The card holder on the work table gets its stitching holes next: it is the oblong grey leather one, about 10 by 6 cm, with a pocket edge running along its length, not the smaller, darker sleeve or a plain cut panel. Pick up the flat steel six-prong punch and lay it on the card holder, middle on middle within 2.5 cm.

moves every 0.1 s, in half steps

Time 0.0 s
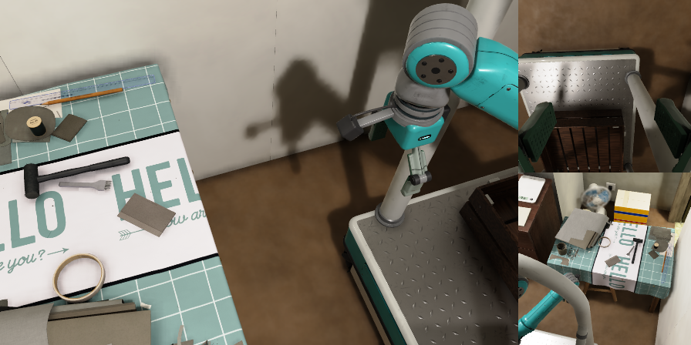C557 R552654352500600500469500595096

R502498501
R489500502500502500500
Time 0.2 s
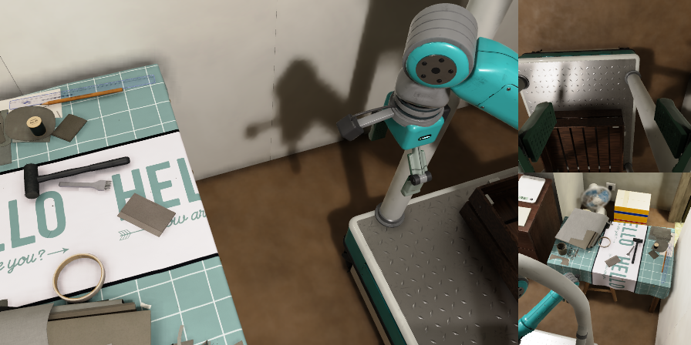C557 R552654352500600500469500595096

R466502505500504500500
R437504510500506500500
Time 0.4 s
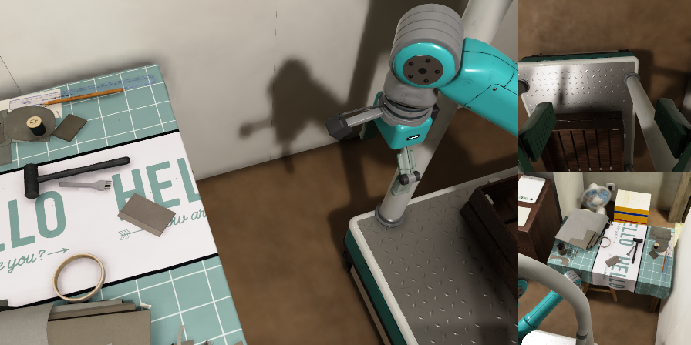C557 R547655352500600500471500596096

R409506513500510500500
R391510515500512500500
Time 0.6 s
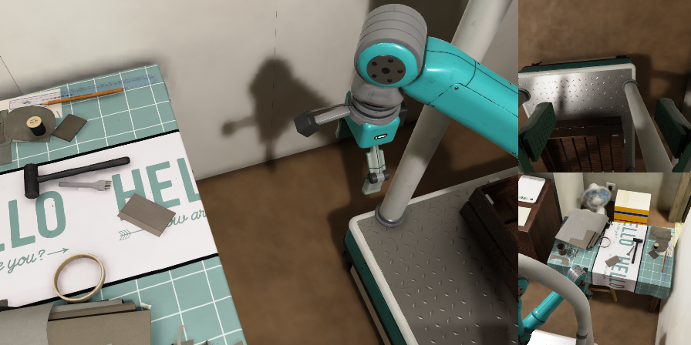C557 R536656354501600500475500597096

R384510517499512502500
R382510516499514502500
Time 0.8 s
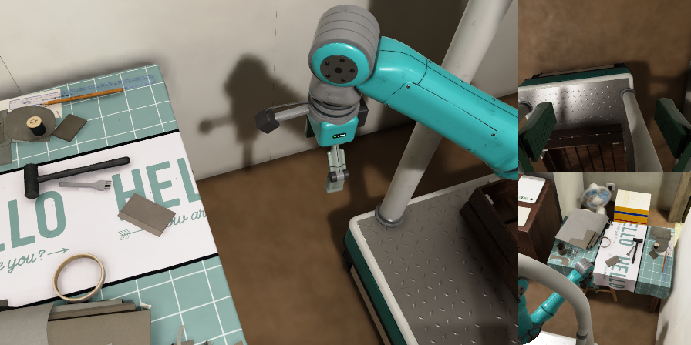C557 R523657356500600500480500598096

R381512518499514502500
R381512518499514502500
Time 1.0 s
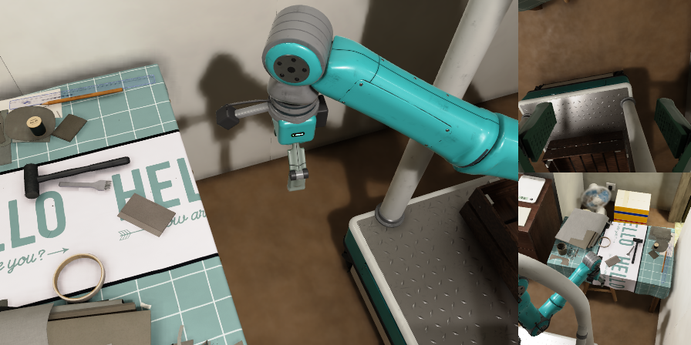C557 R510659358501600500485500599096

R384510517499514502500
R385510515499512502500
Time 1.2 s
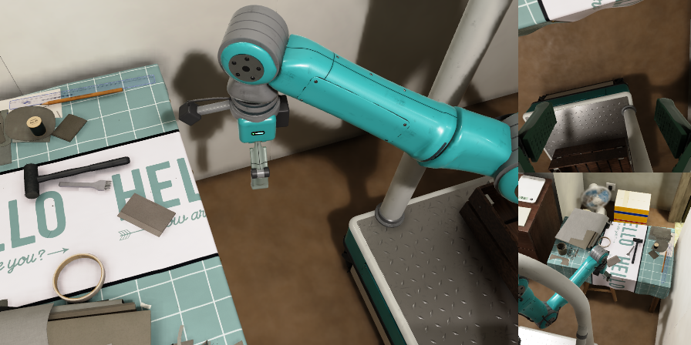C557 R497661359501600500490500600096

R386512517501512503500
R388512518501514503500
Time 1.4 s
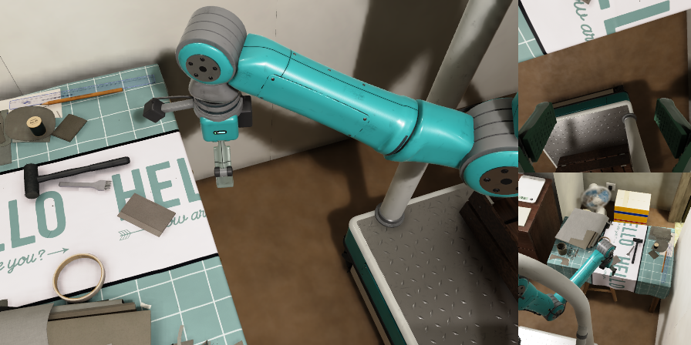C557 R487662361501600500494500600096

R393512516499512502500
R405510511499510502500
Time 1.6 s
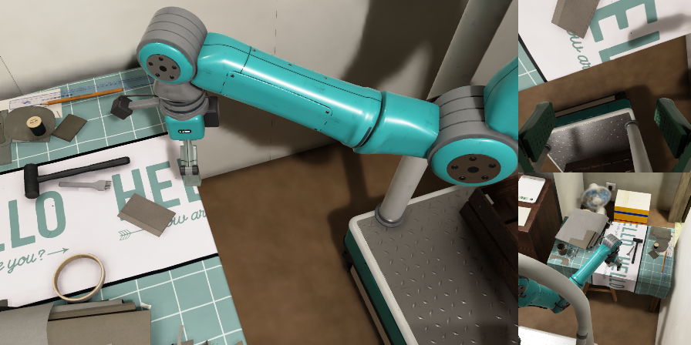C557 R472664363501600500499500600096

R423506509501508503500
R447502507501506503500
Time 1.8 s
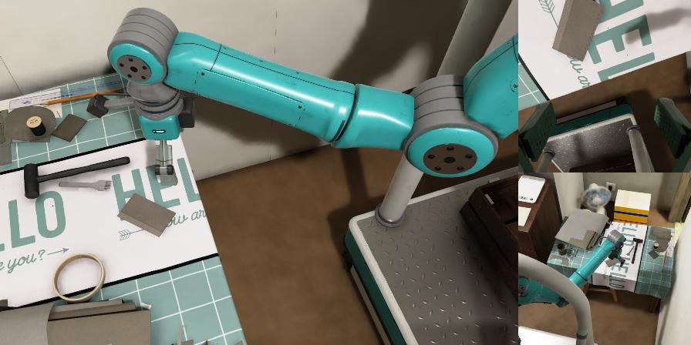C557 R465664364501600500502500600096

R467502503499504502500
R482500502
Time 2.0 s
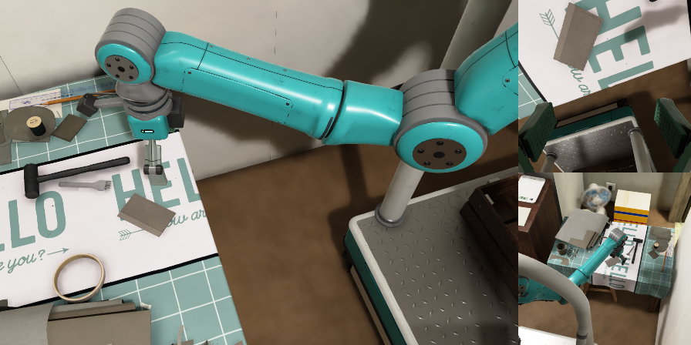C557 R461665364501600500504500600096

R494498500501502503500
hold
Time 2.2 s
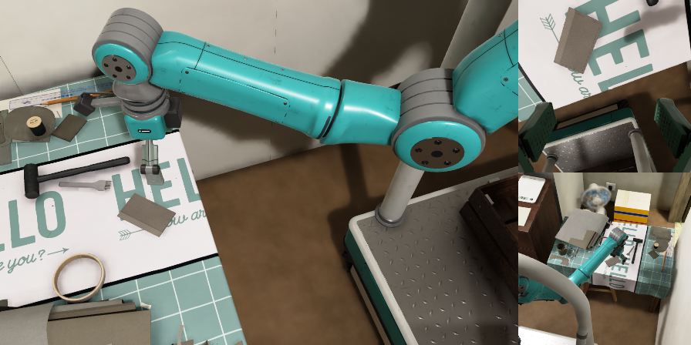C557 R461665364501600500504500600096

hold
hold
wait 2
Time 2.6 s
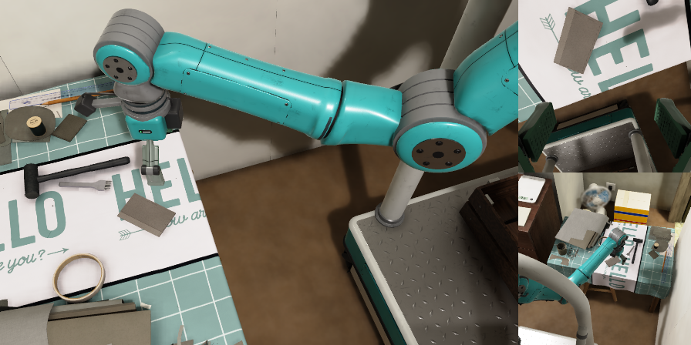C557 R461665364500600500504500600096

R504496501
hold
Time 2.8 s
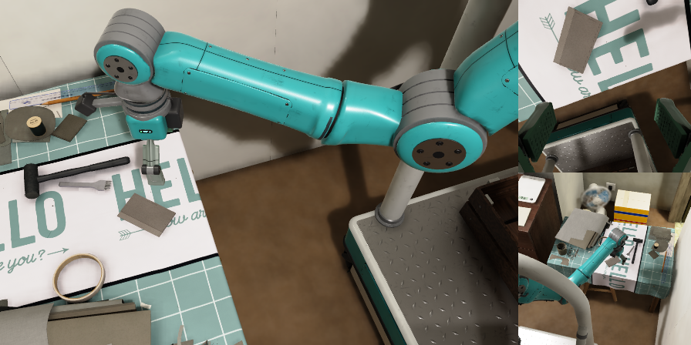C557 R461665364500600500504500600096

R502496501
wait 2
R480510504499500504460
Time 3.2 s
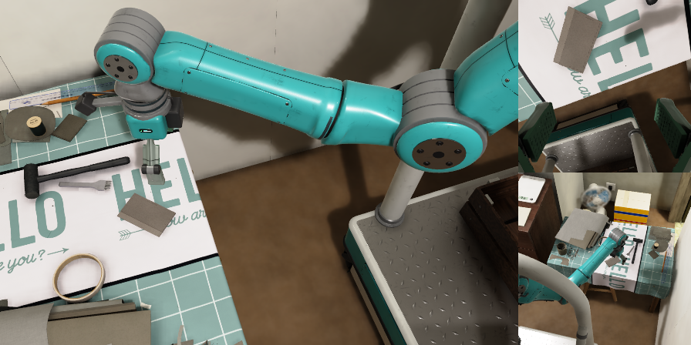C557 R461665364500600500504500600096

R455522508500500506460
R428532511501500509460
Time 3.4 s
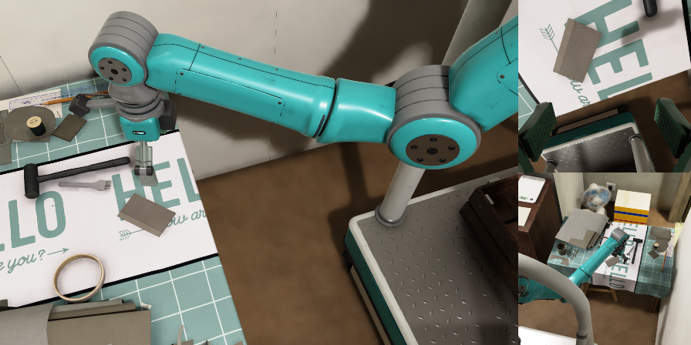C557 R456667365498600500504500600096

R409538513500500513500
R400542514499498515460
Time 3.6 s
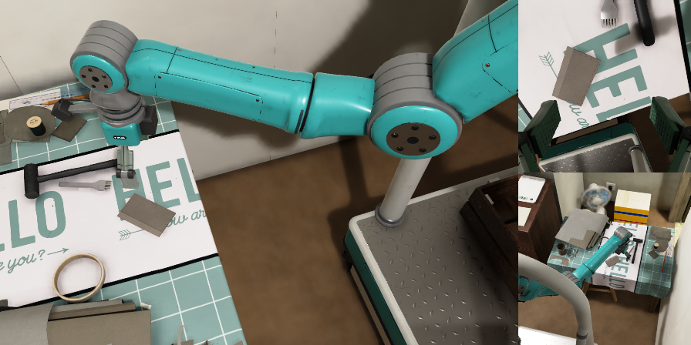C557 R446672366495600500504500600082

R404544513502498513460
R425544510502500511469
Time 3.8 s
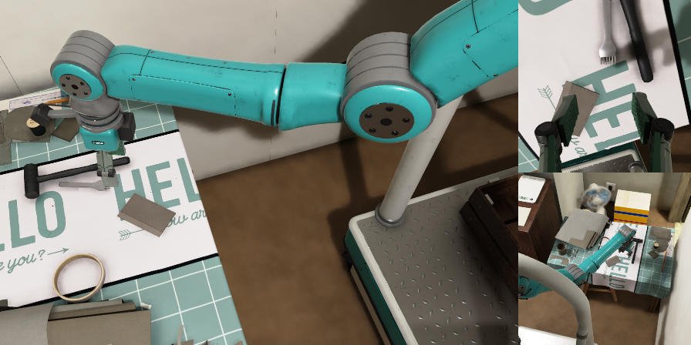C557 R436677368491600500504500600056

R447542507501500509500
R469534504500500506500
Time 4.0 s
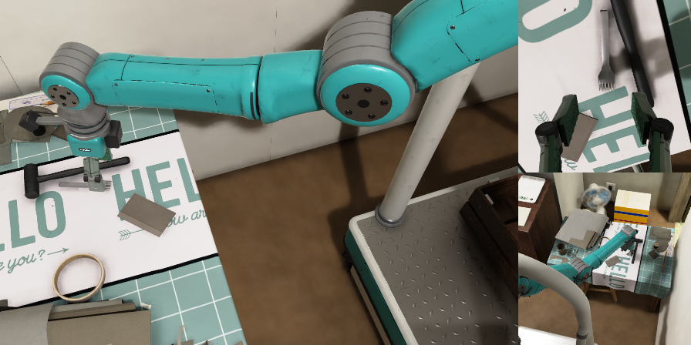C557 R430683369488599500504500600051

R487522502
R498510499501500504500
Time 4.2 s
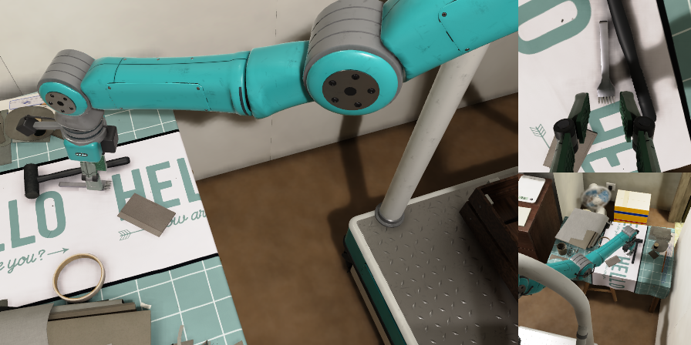C557 R428686369487599500504500600032

hold
hold
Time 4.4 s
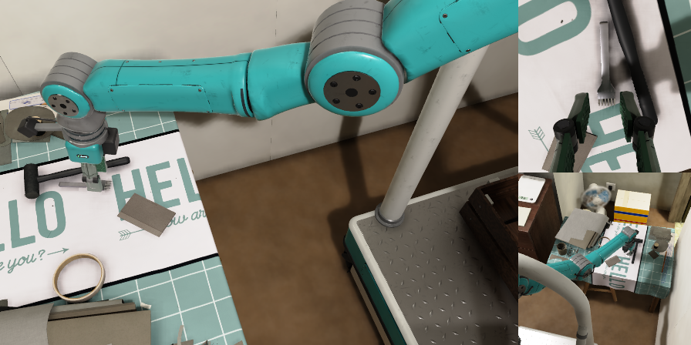C557 R428686369486599500504500600032

hold
R502500501
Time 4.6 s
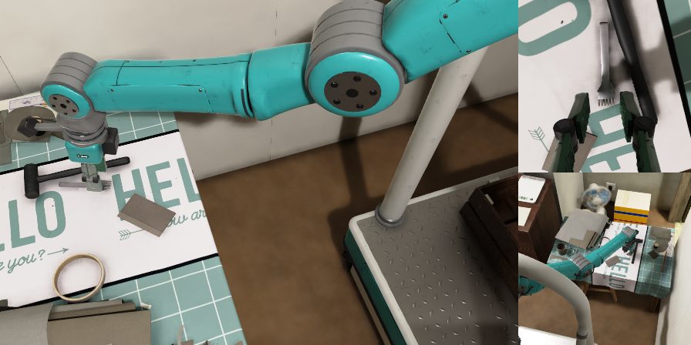C557 R428686369486599500504500600032

R502502501
R500506500
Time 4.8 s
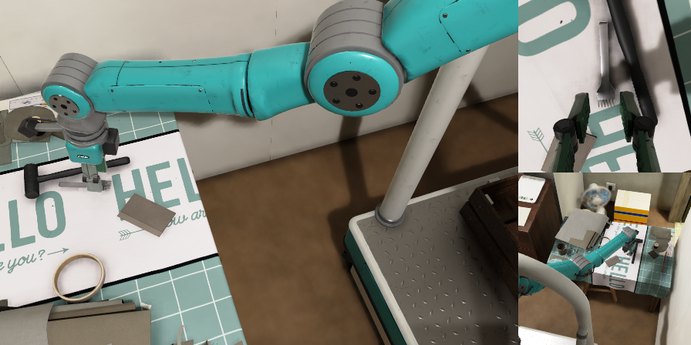C557 R428687369486599500504500600032

R501508498
R501508498
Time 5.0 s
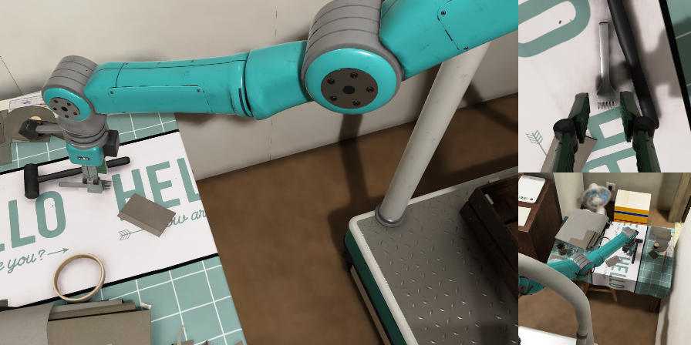C557 R428688369486599500504500600032

R500508500
R500506500
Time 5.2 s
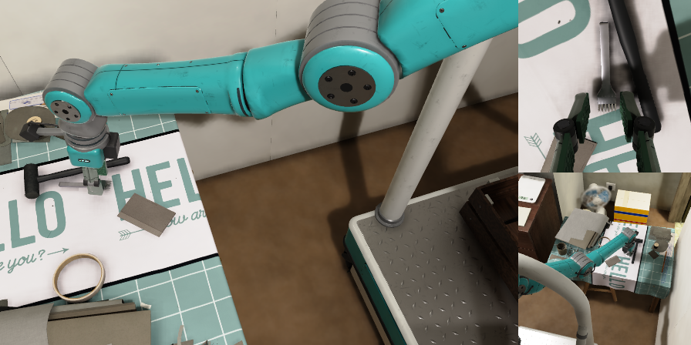C557 R427689369486599500504500600032

R502508501
R504508501
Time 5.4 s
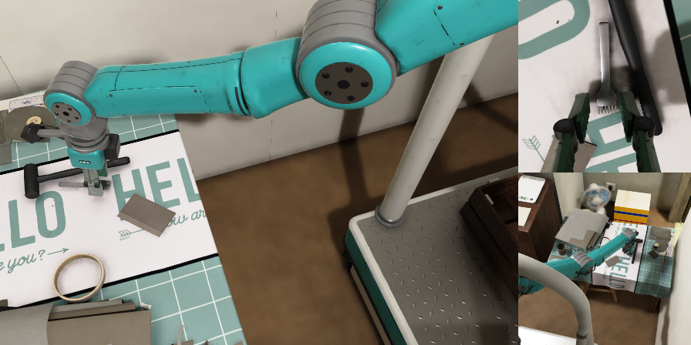C557 R427690369486599500504500600032

R504506501
R502504501
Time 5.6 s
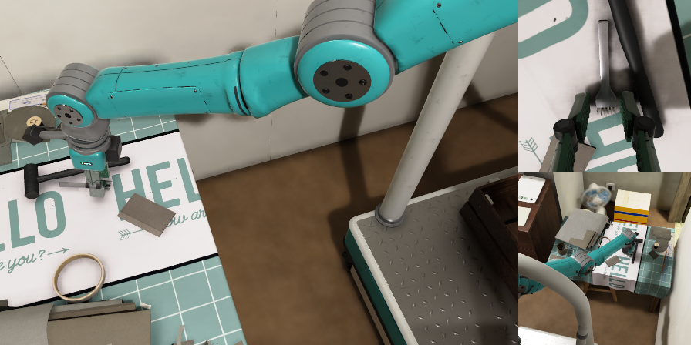C557 R428691369486599500504500600032

R500504500
R503504499
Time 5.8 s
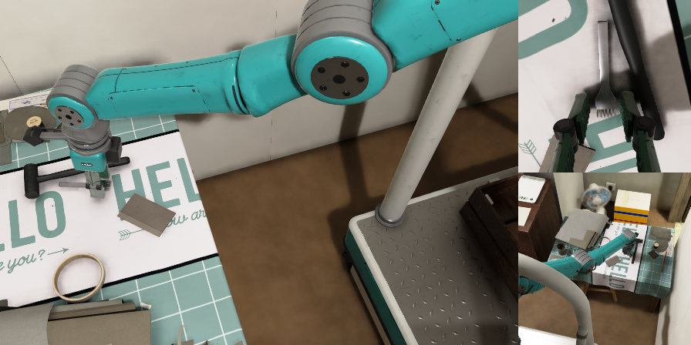C557 R427692369486599500504500600032

R503504499
R503496499
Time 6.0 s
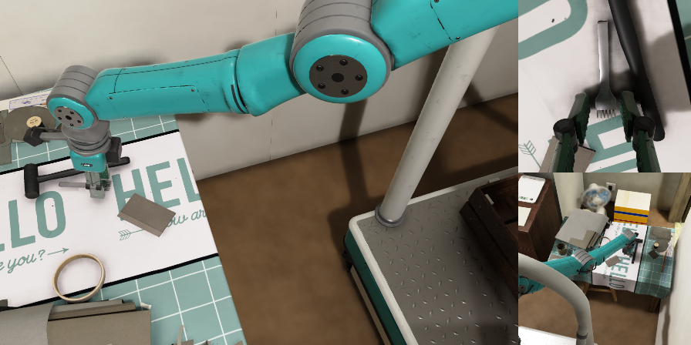C557 R427692369486599500504500600032

hold
hold
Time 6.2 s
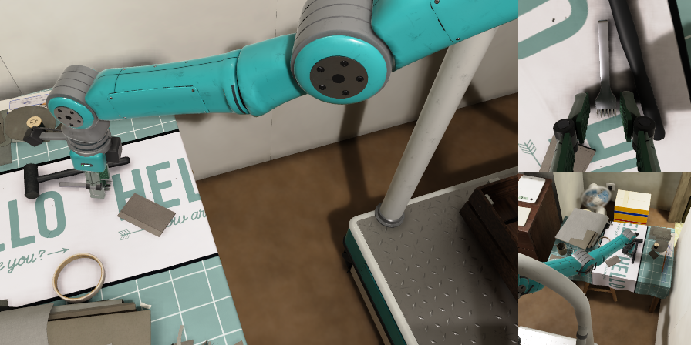C557 R427692369486599500504500600032

hold
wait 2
R502498501500500500468
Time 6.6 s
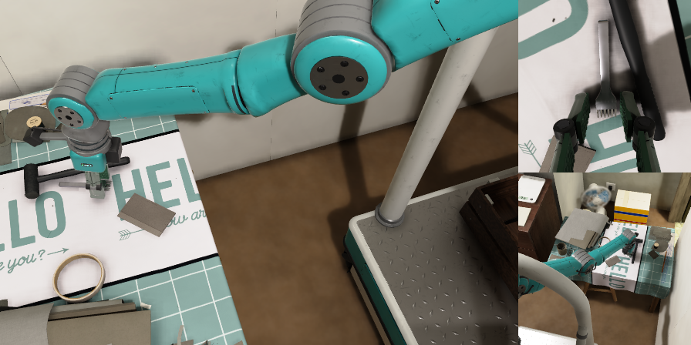C557 R427692369486599500504500600032

hold
hold
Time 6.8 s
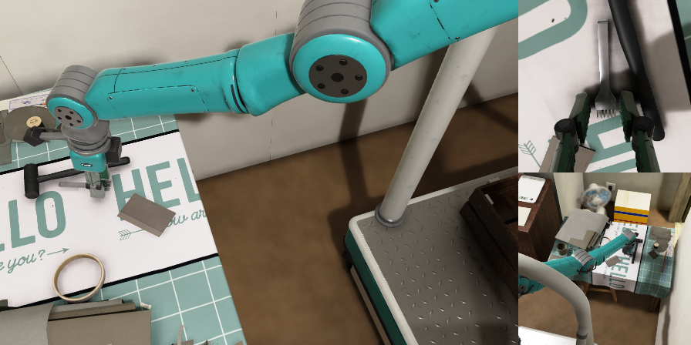C557 R427692369486599500504500600026

hold
hold
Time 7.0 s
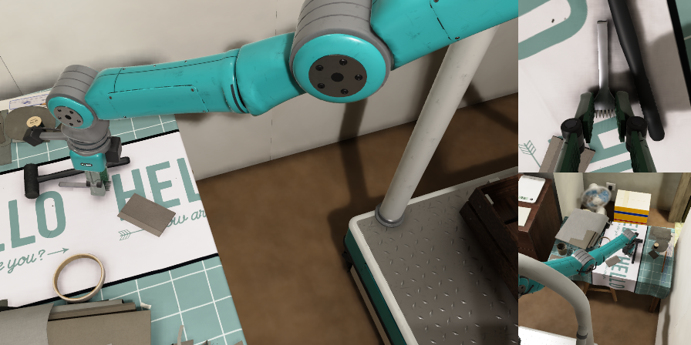C557 R427692369486599500504500600021

hold
R503492499
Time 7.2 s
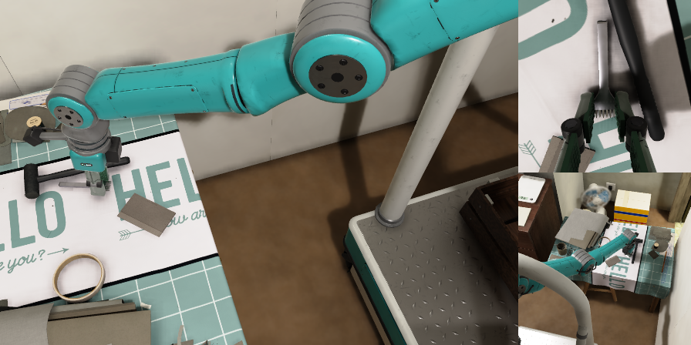C557 R427692369486599500504500600021

R503484499
R503472499
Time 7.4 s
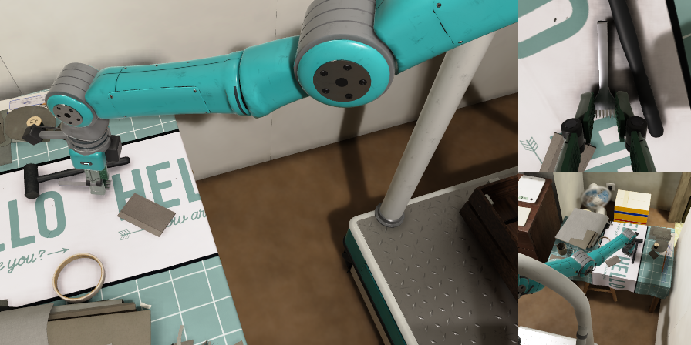C557 R427690369486599500504500600021

R503462499
R503462499
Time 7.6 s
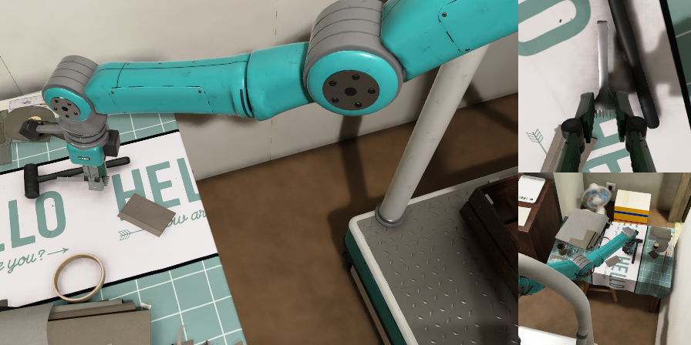C557 R428686369486599500504500600021

R502466501
R502478501
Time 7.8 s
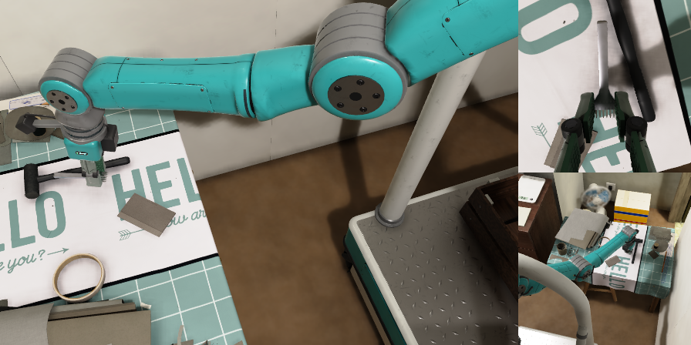C557 R428684369486599500504500600021

hold
hold
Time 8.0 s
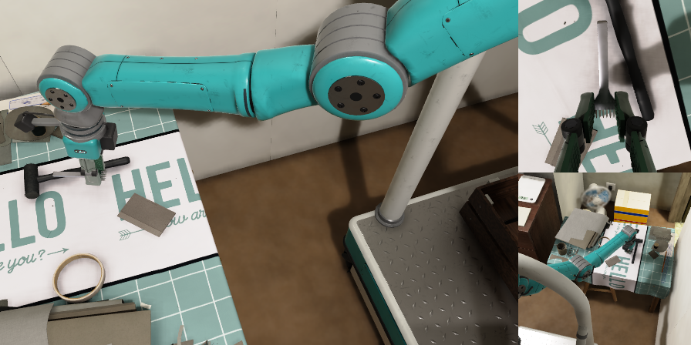C557 R428683369486599500504500600021

R503496499
hold
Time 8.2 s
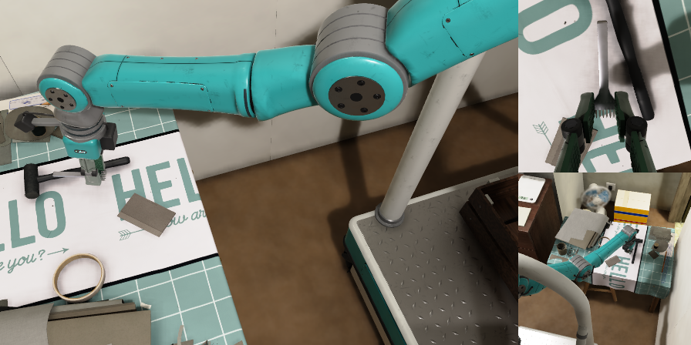C557 R428683369486599500504500600021

hold
R518492489500508500500
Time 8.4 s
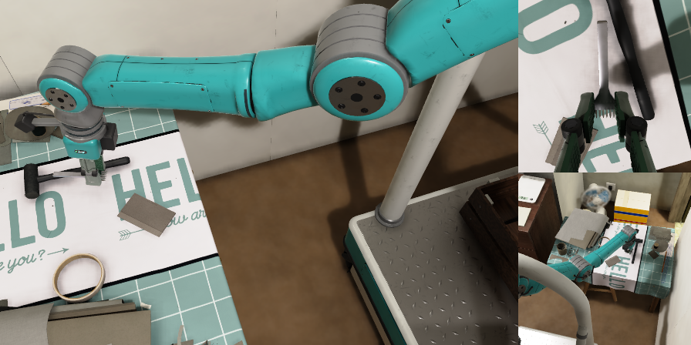C557 R428683369486599500504500600021

R540488476500518500500
R564488461500526500500
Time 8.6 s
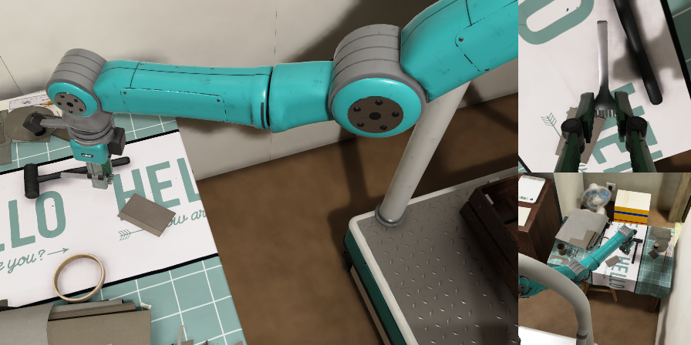C557 R433681365486599502513500599021

R581490450500532500500
R590500442500536500500
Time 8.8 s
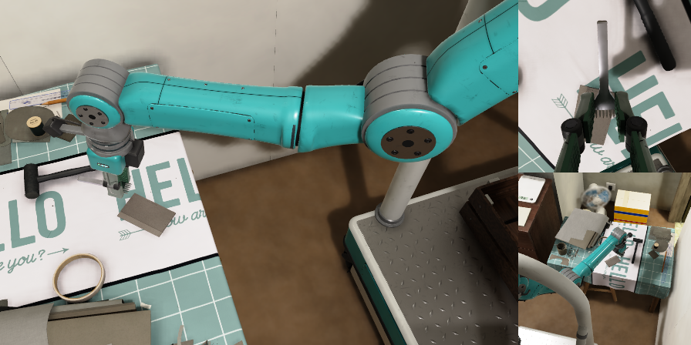C557 R443680359486599504525500597021

R586510443501536498500
R569522454501530498500
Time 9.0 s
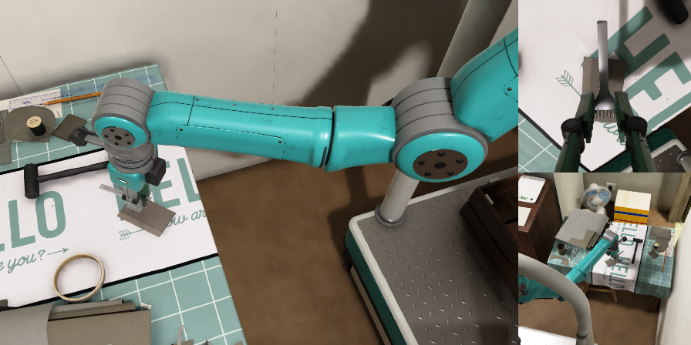C557 R450682355487599505535500594021

R550528467498524499500
R531526483498516499500
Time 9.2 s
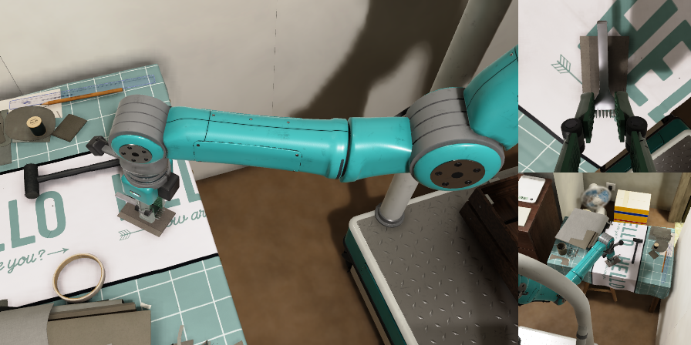C557 R456686351488599506545500589021

R515520493500510500500
R505512498
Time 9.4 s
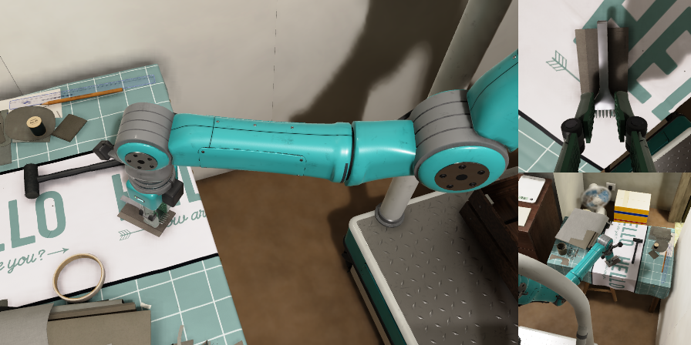C557 R457688350488599507548500588021

hold
hold
hold
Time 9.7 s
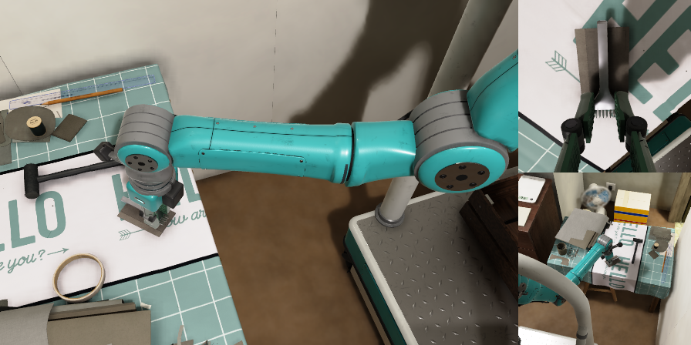C557 R457688350488599507548500588021

R503500499
R504504499
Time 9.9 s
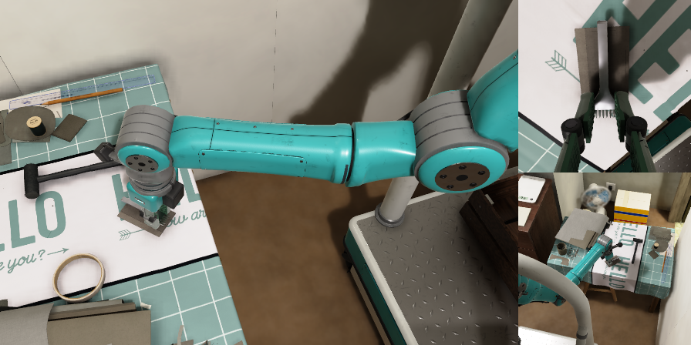C557 R457689350488599507548500588021

R504508501
R502510501
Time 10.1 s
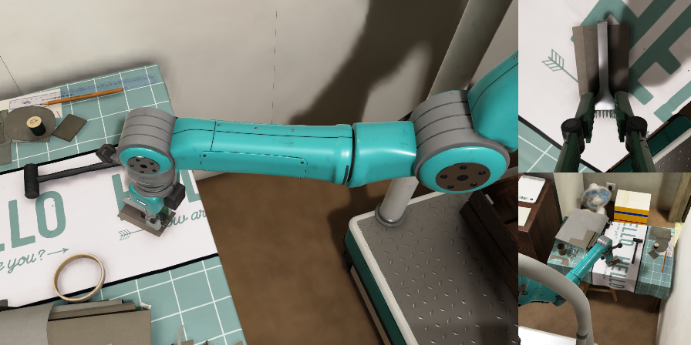C557 R457690350488599507548500588021

R501508498
R501506498
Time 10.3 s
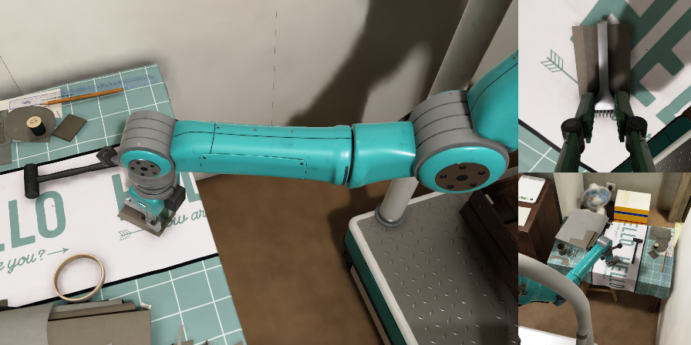C557 R457691350488599507548500588021

R500504500
R502504501
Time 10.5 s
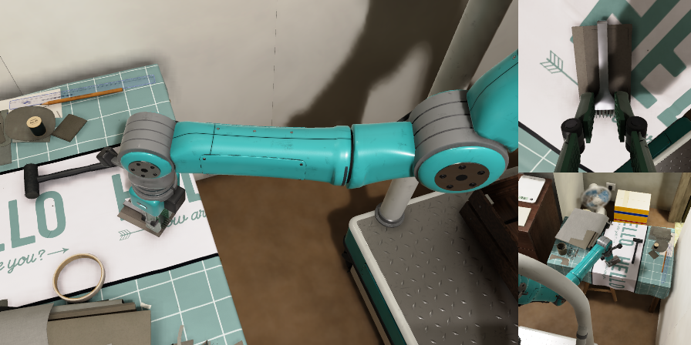C557 R457692350488599507548500588021

R504506501
R502498501
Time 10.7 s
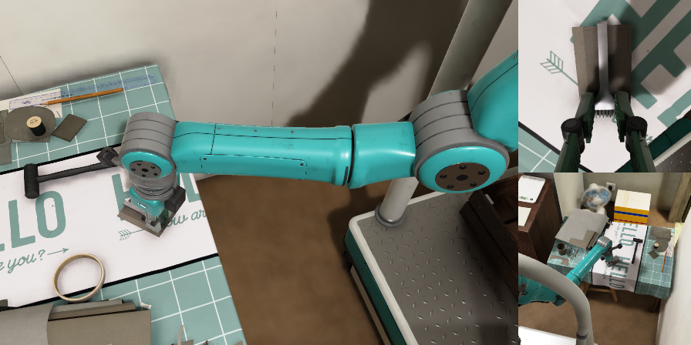C557 R457692350488599507548500588021

hold
hold
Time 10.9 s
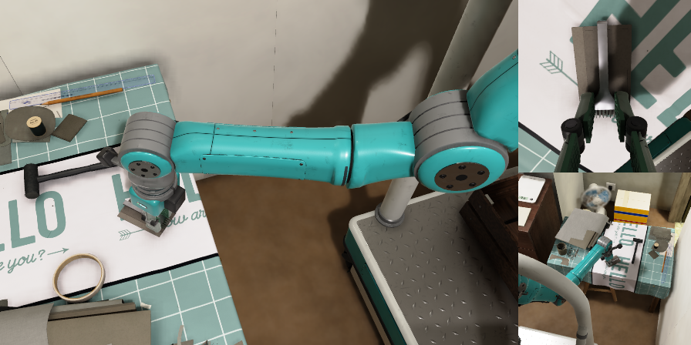C557 R457692350488599507548500588021

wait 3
R503498499500500500519
hold
hold
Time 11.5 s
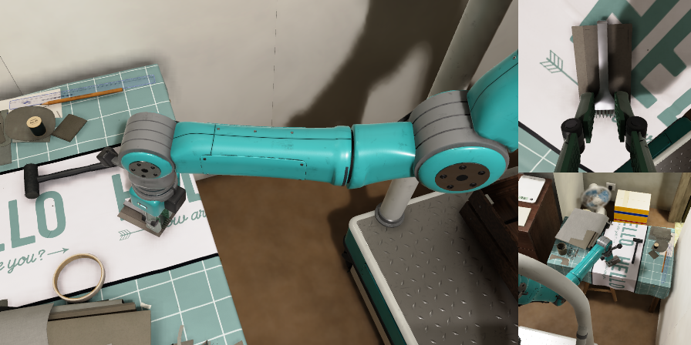C557 R457692350488599507548500588021

R502498501
hold
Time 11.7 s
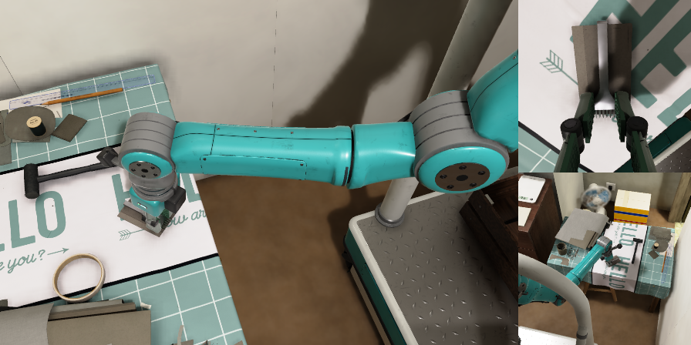C557 R457692350488599507548500588022

hold
hold
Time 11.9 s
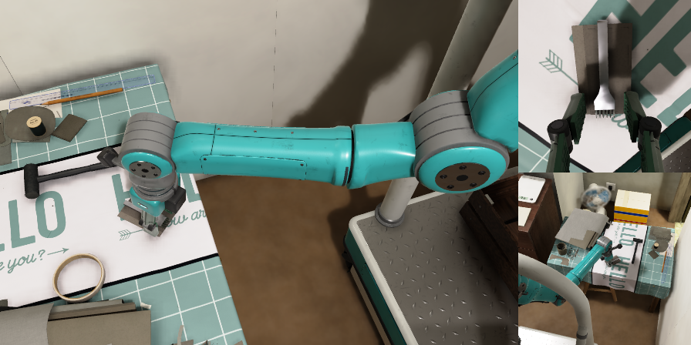C557 R457692350488599507548500588040

hold
R502492501
R502474501
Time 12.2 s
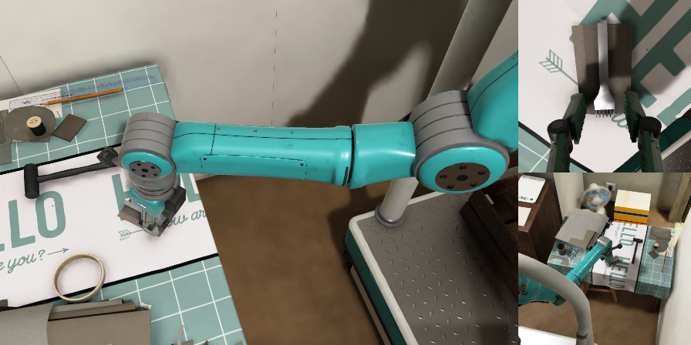C557 R457691350488599507548500588040

R504450499
R513422498
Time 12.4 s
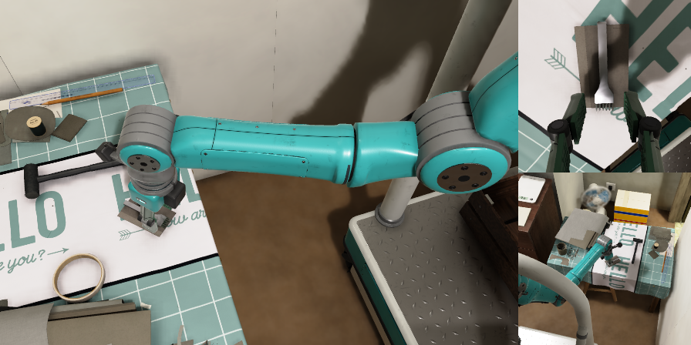C557 R458686350488599507548500588040

R524408498
R526418498
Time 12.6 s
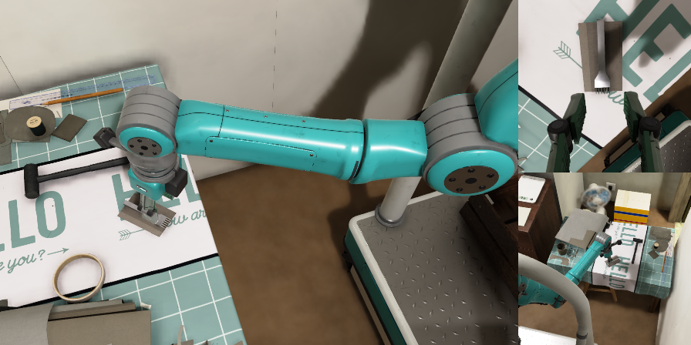C557 R460676349487599507548500588040

R524440498
R515458499
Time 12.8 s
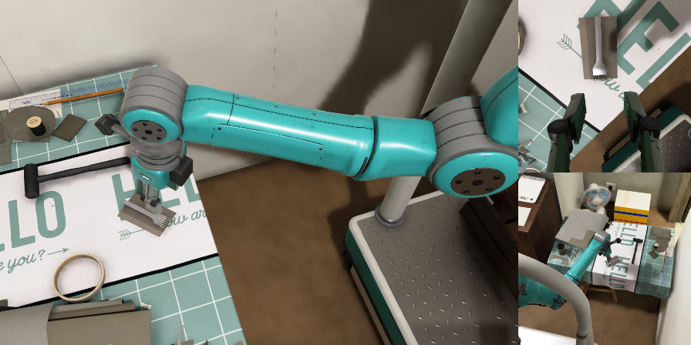C557 R462670349487599507548500588040

R508474501
R504488501
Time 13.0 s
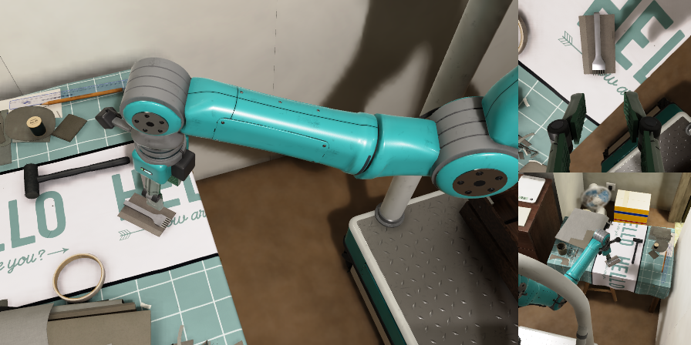C557 R463667349488599507548500588040

hold
hold
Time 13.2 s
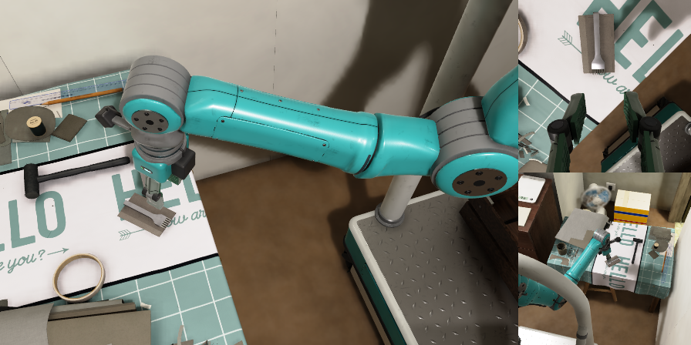C557 R463666349488599507548500588040

hold
hold
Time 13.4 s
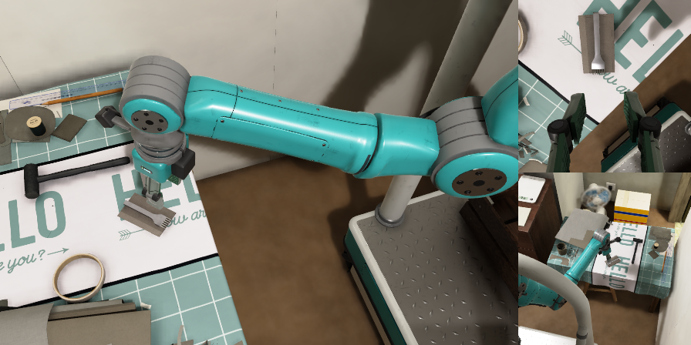C557 R463667349488599507548500588040

hold
hold
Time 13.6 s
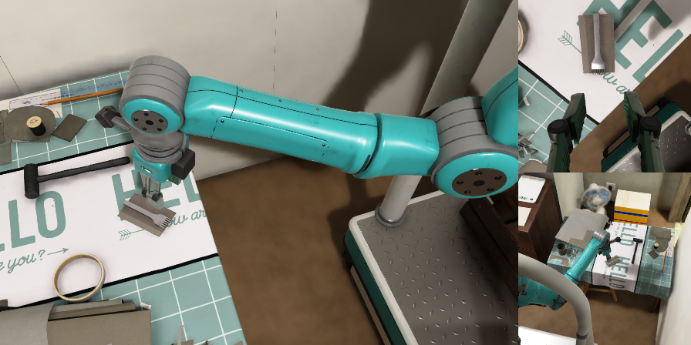C557 R463667349488599507548500588040

hold
hold
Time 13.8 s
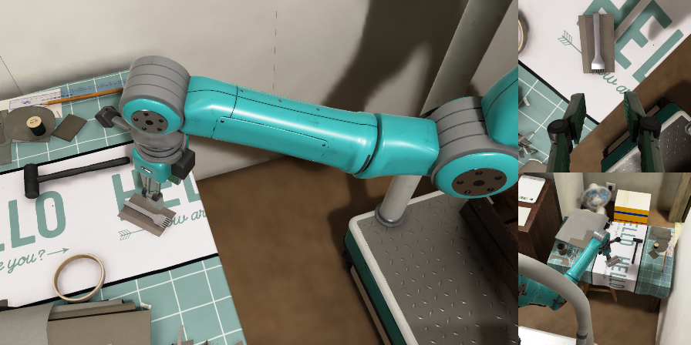C557 R463667349488599507548500588040

done
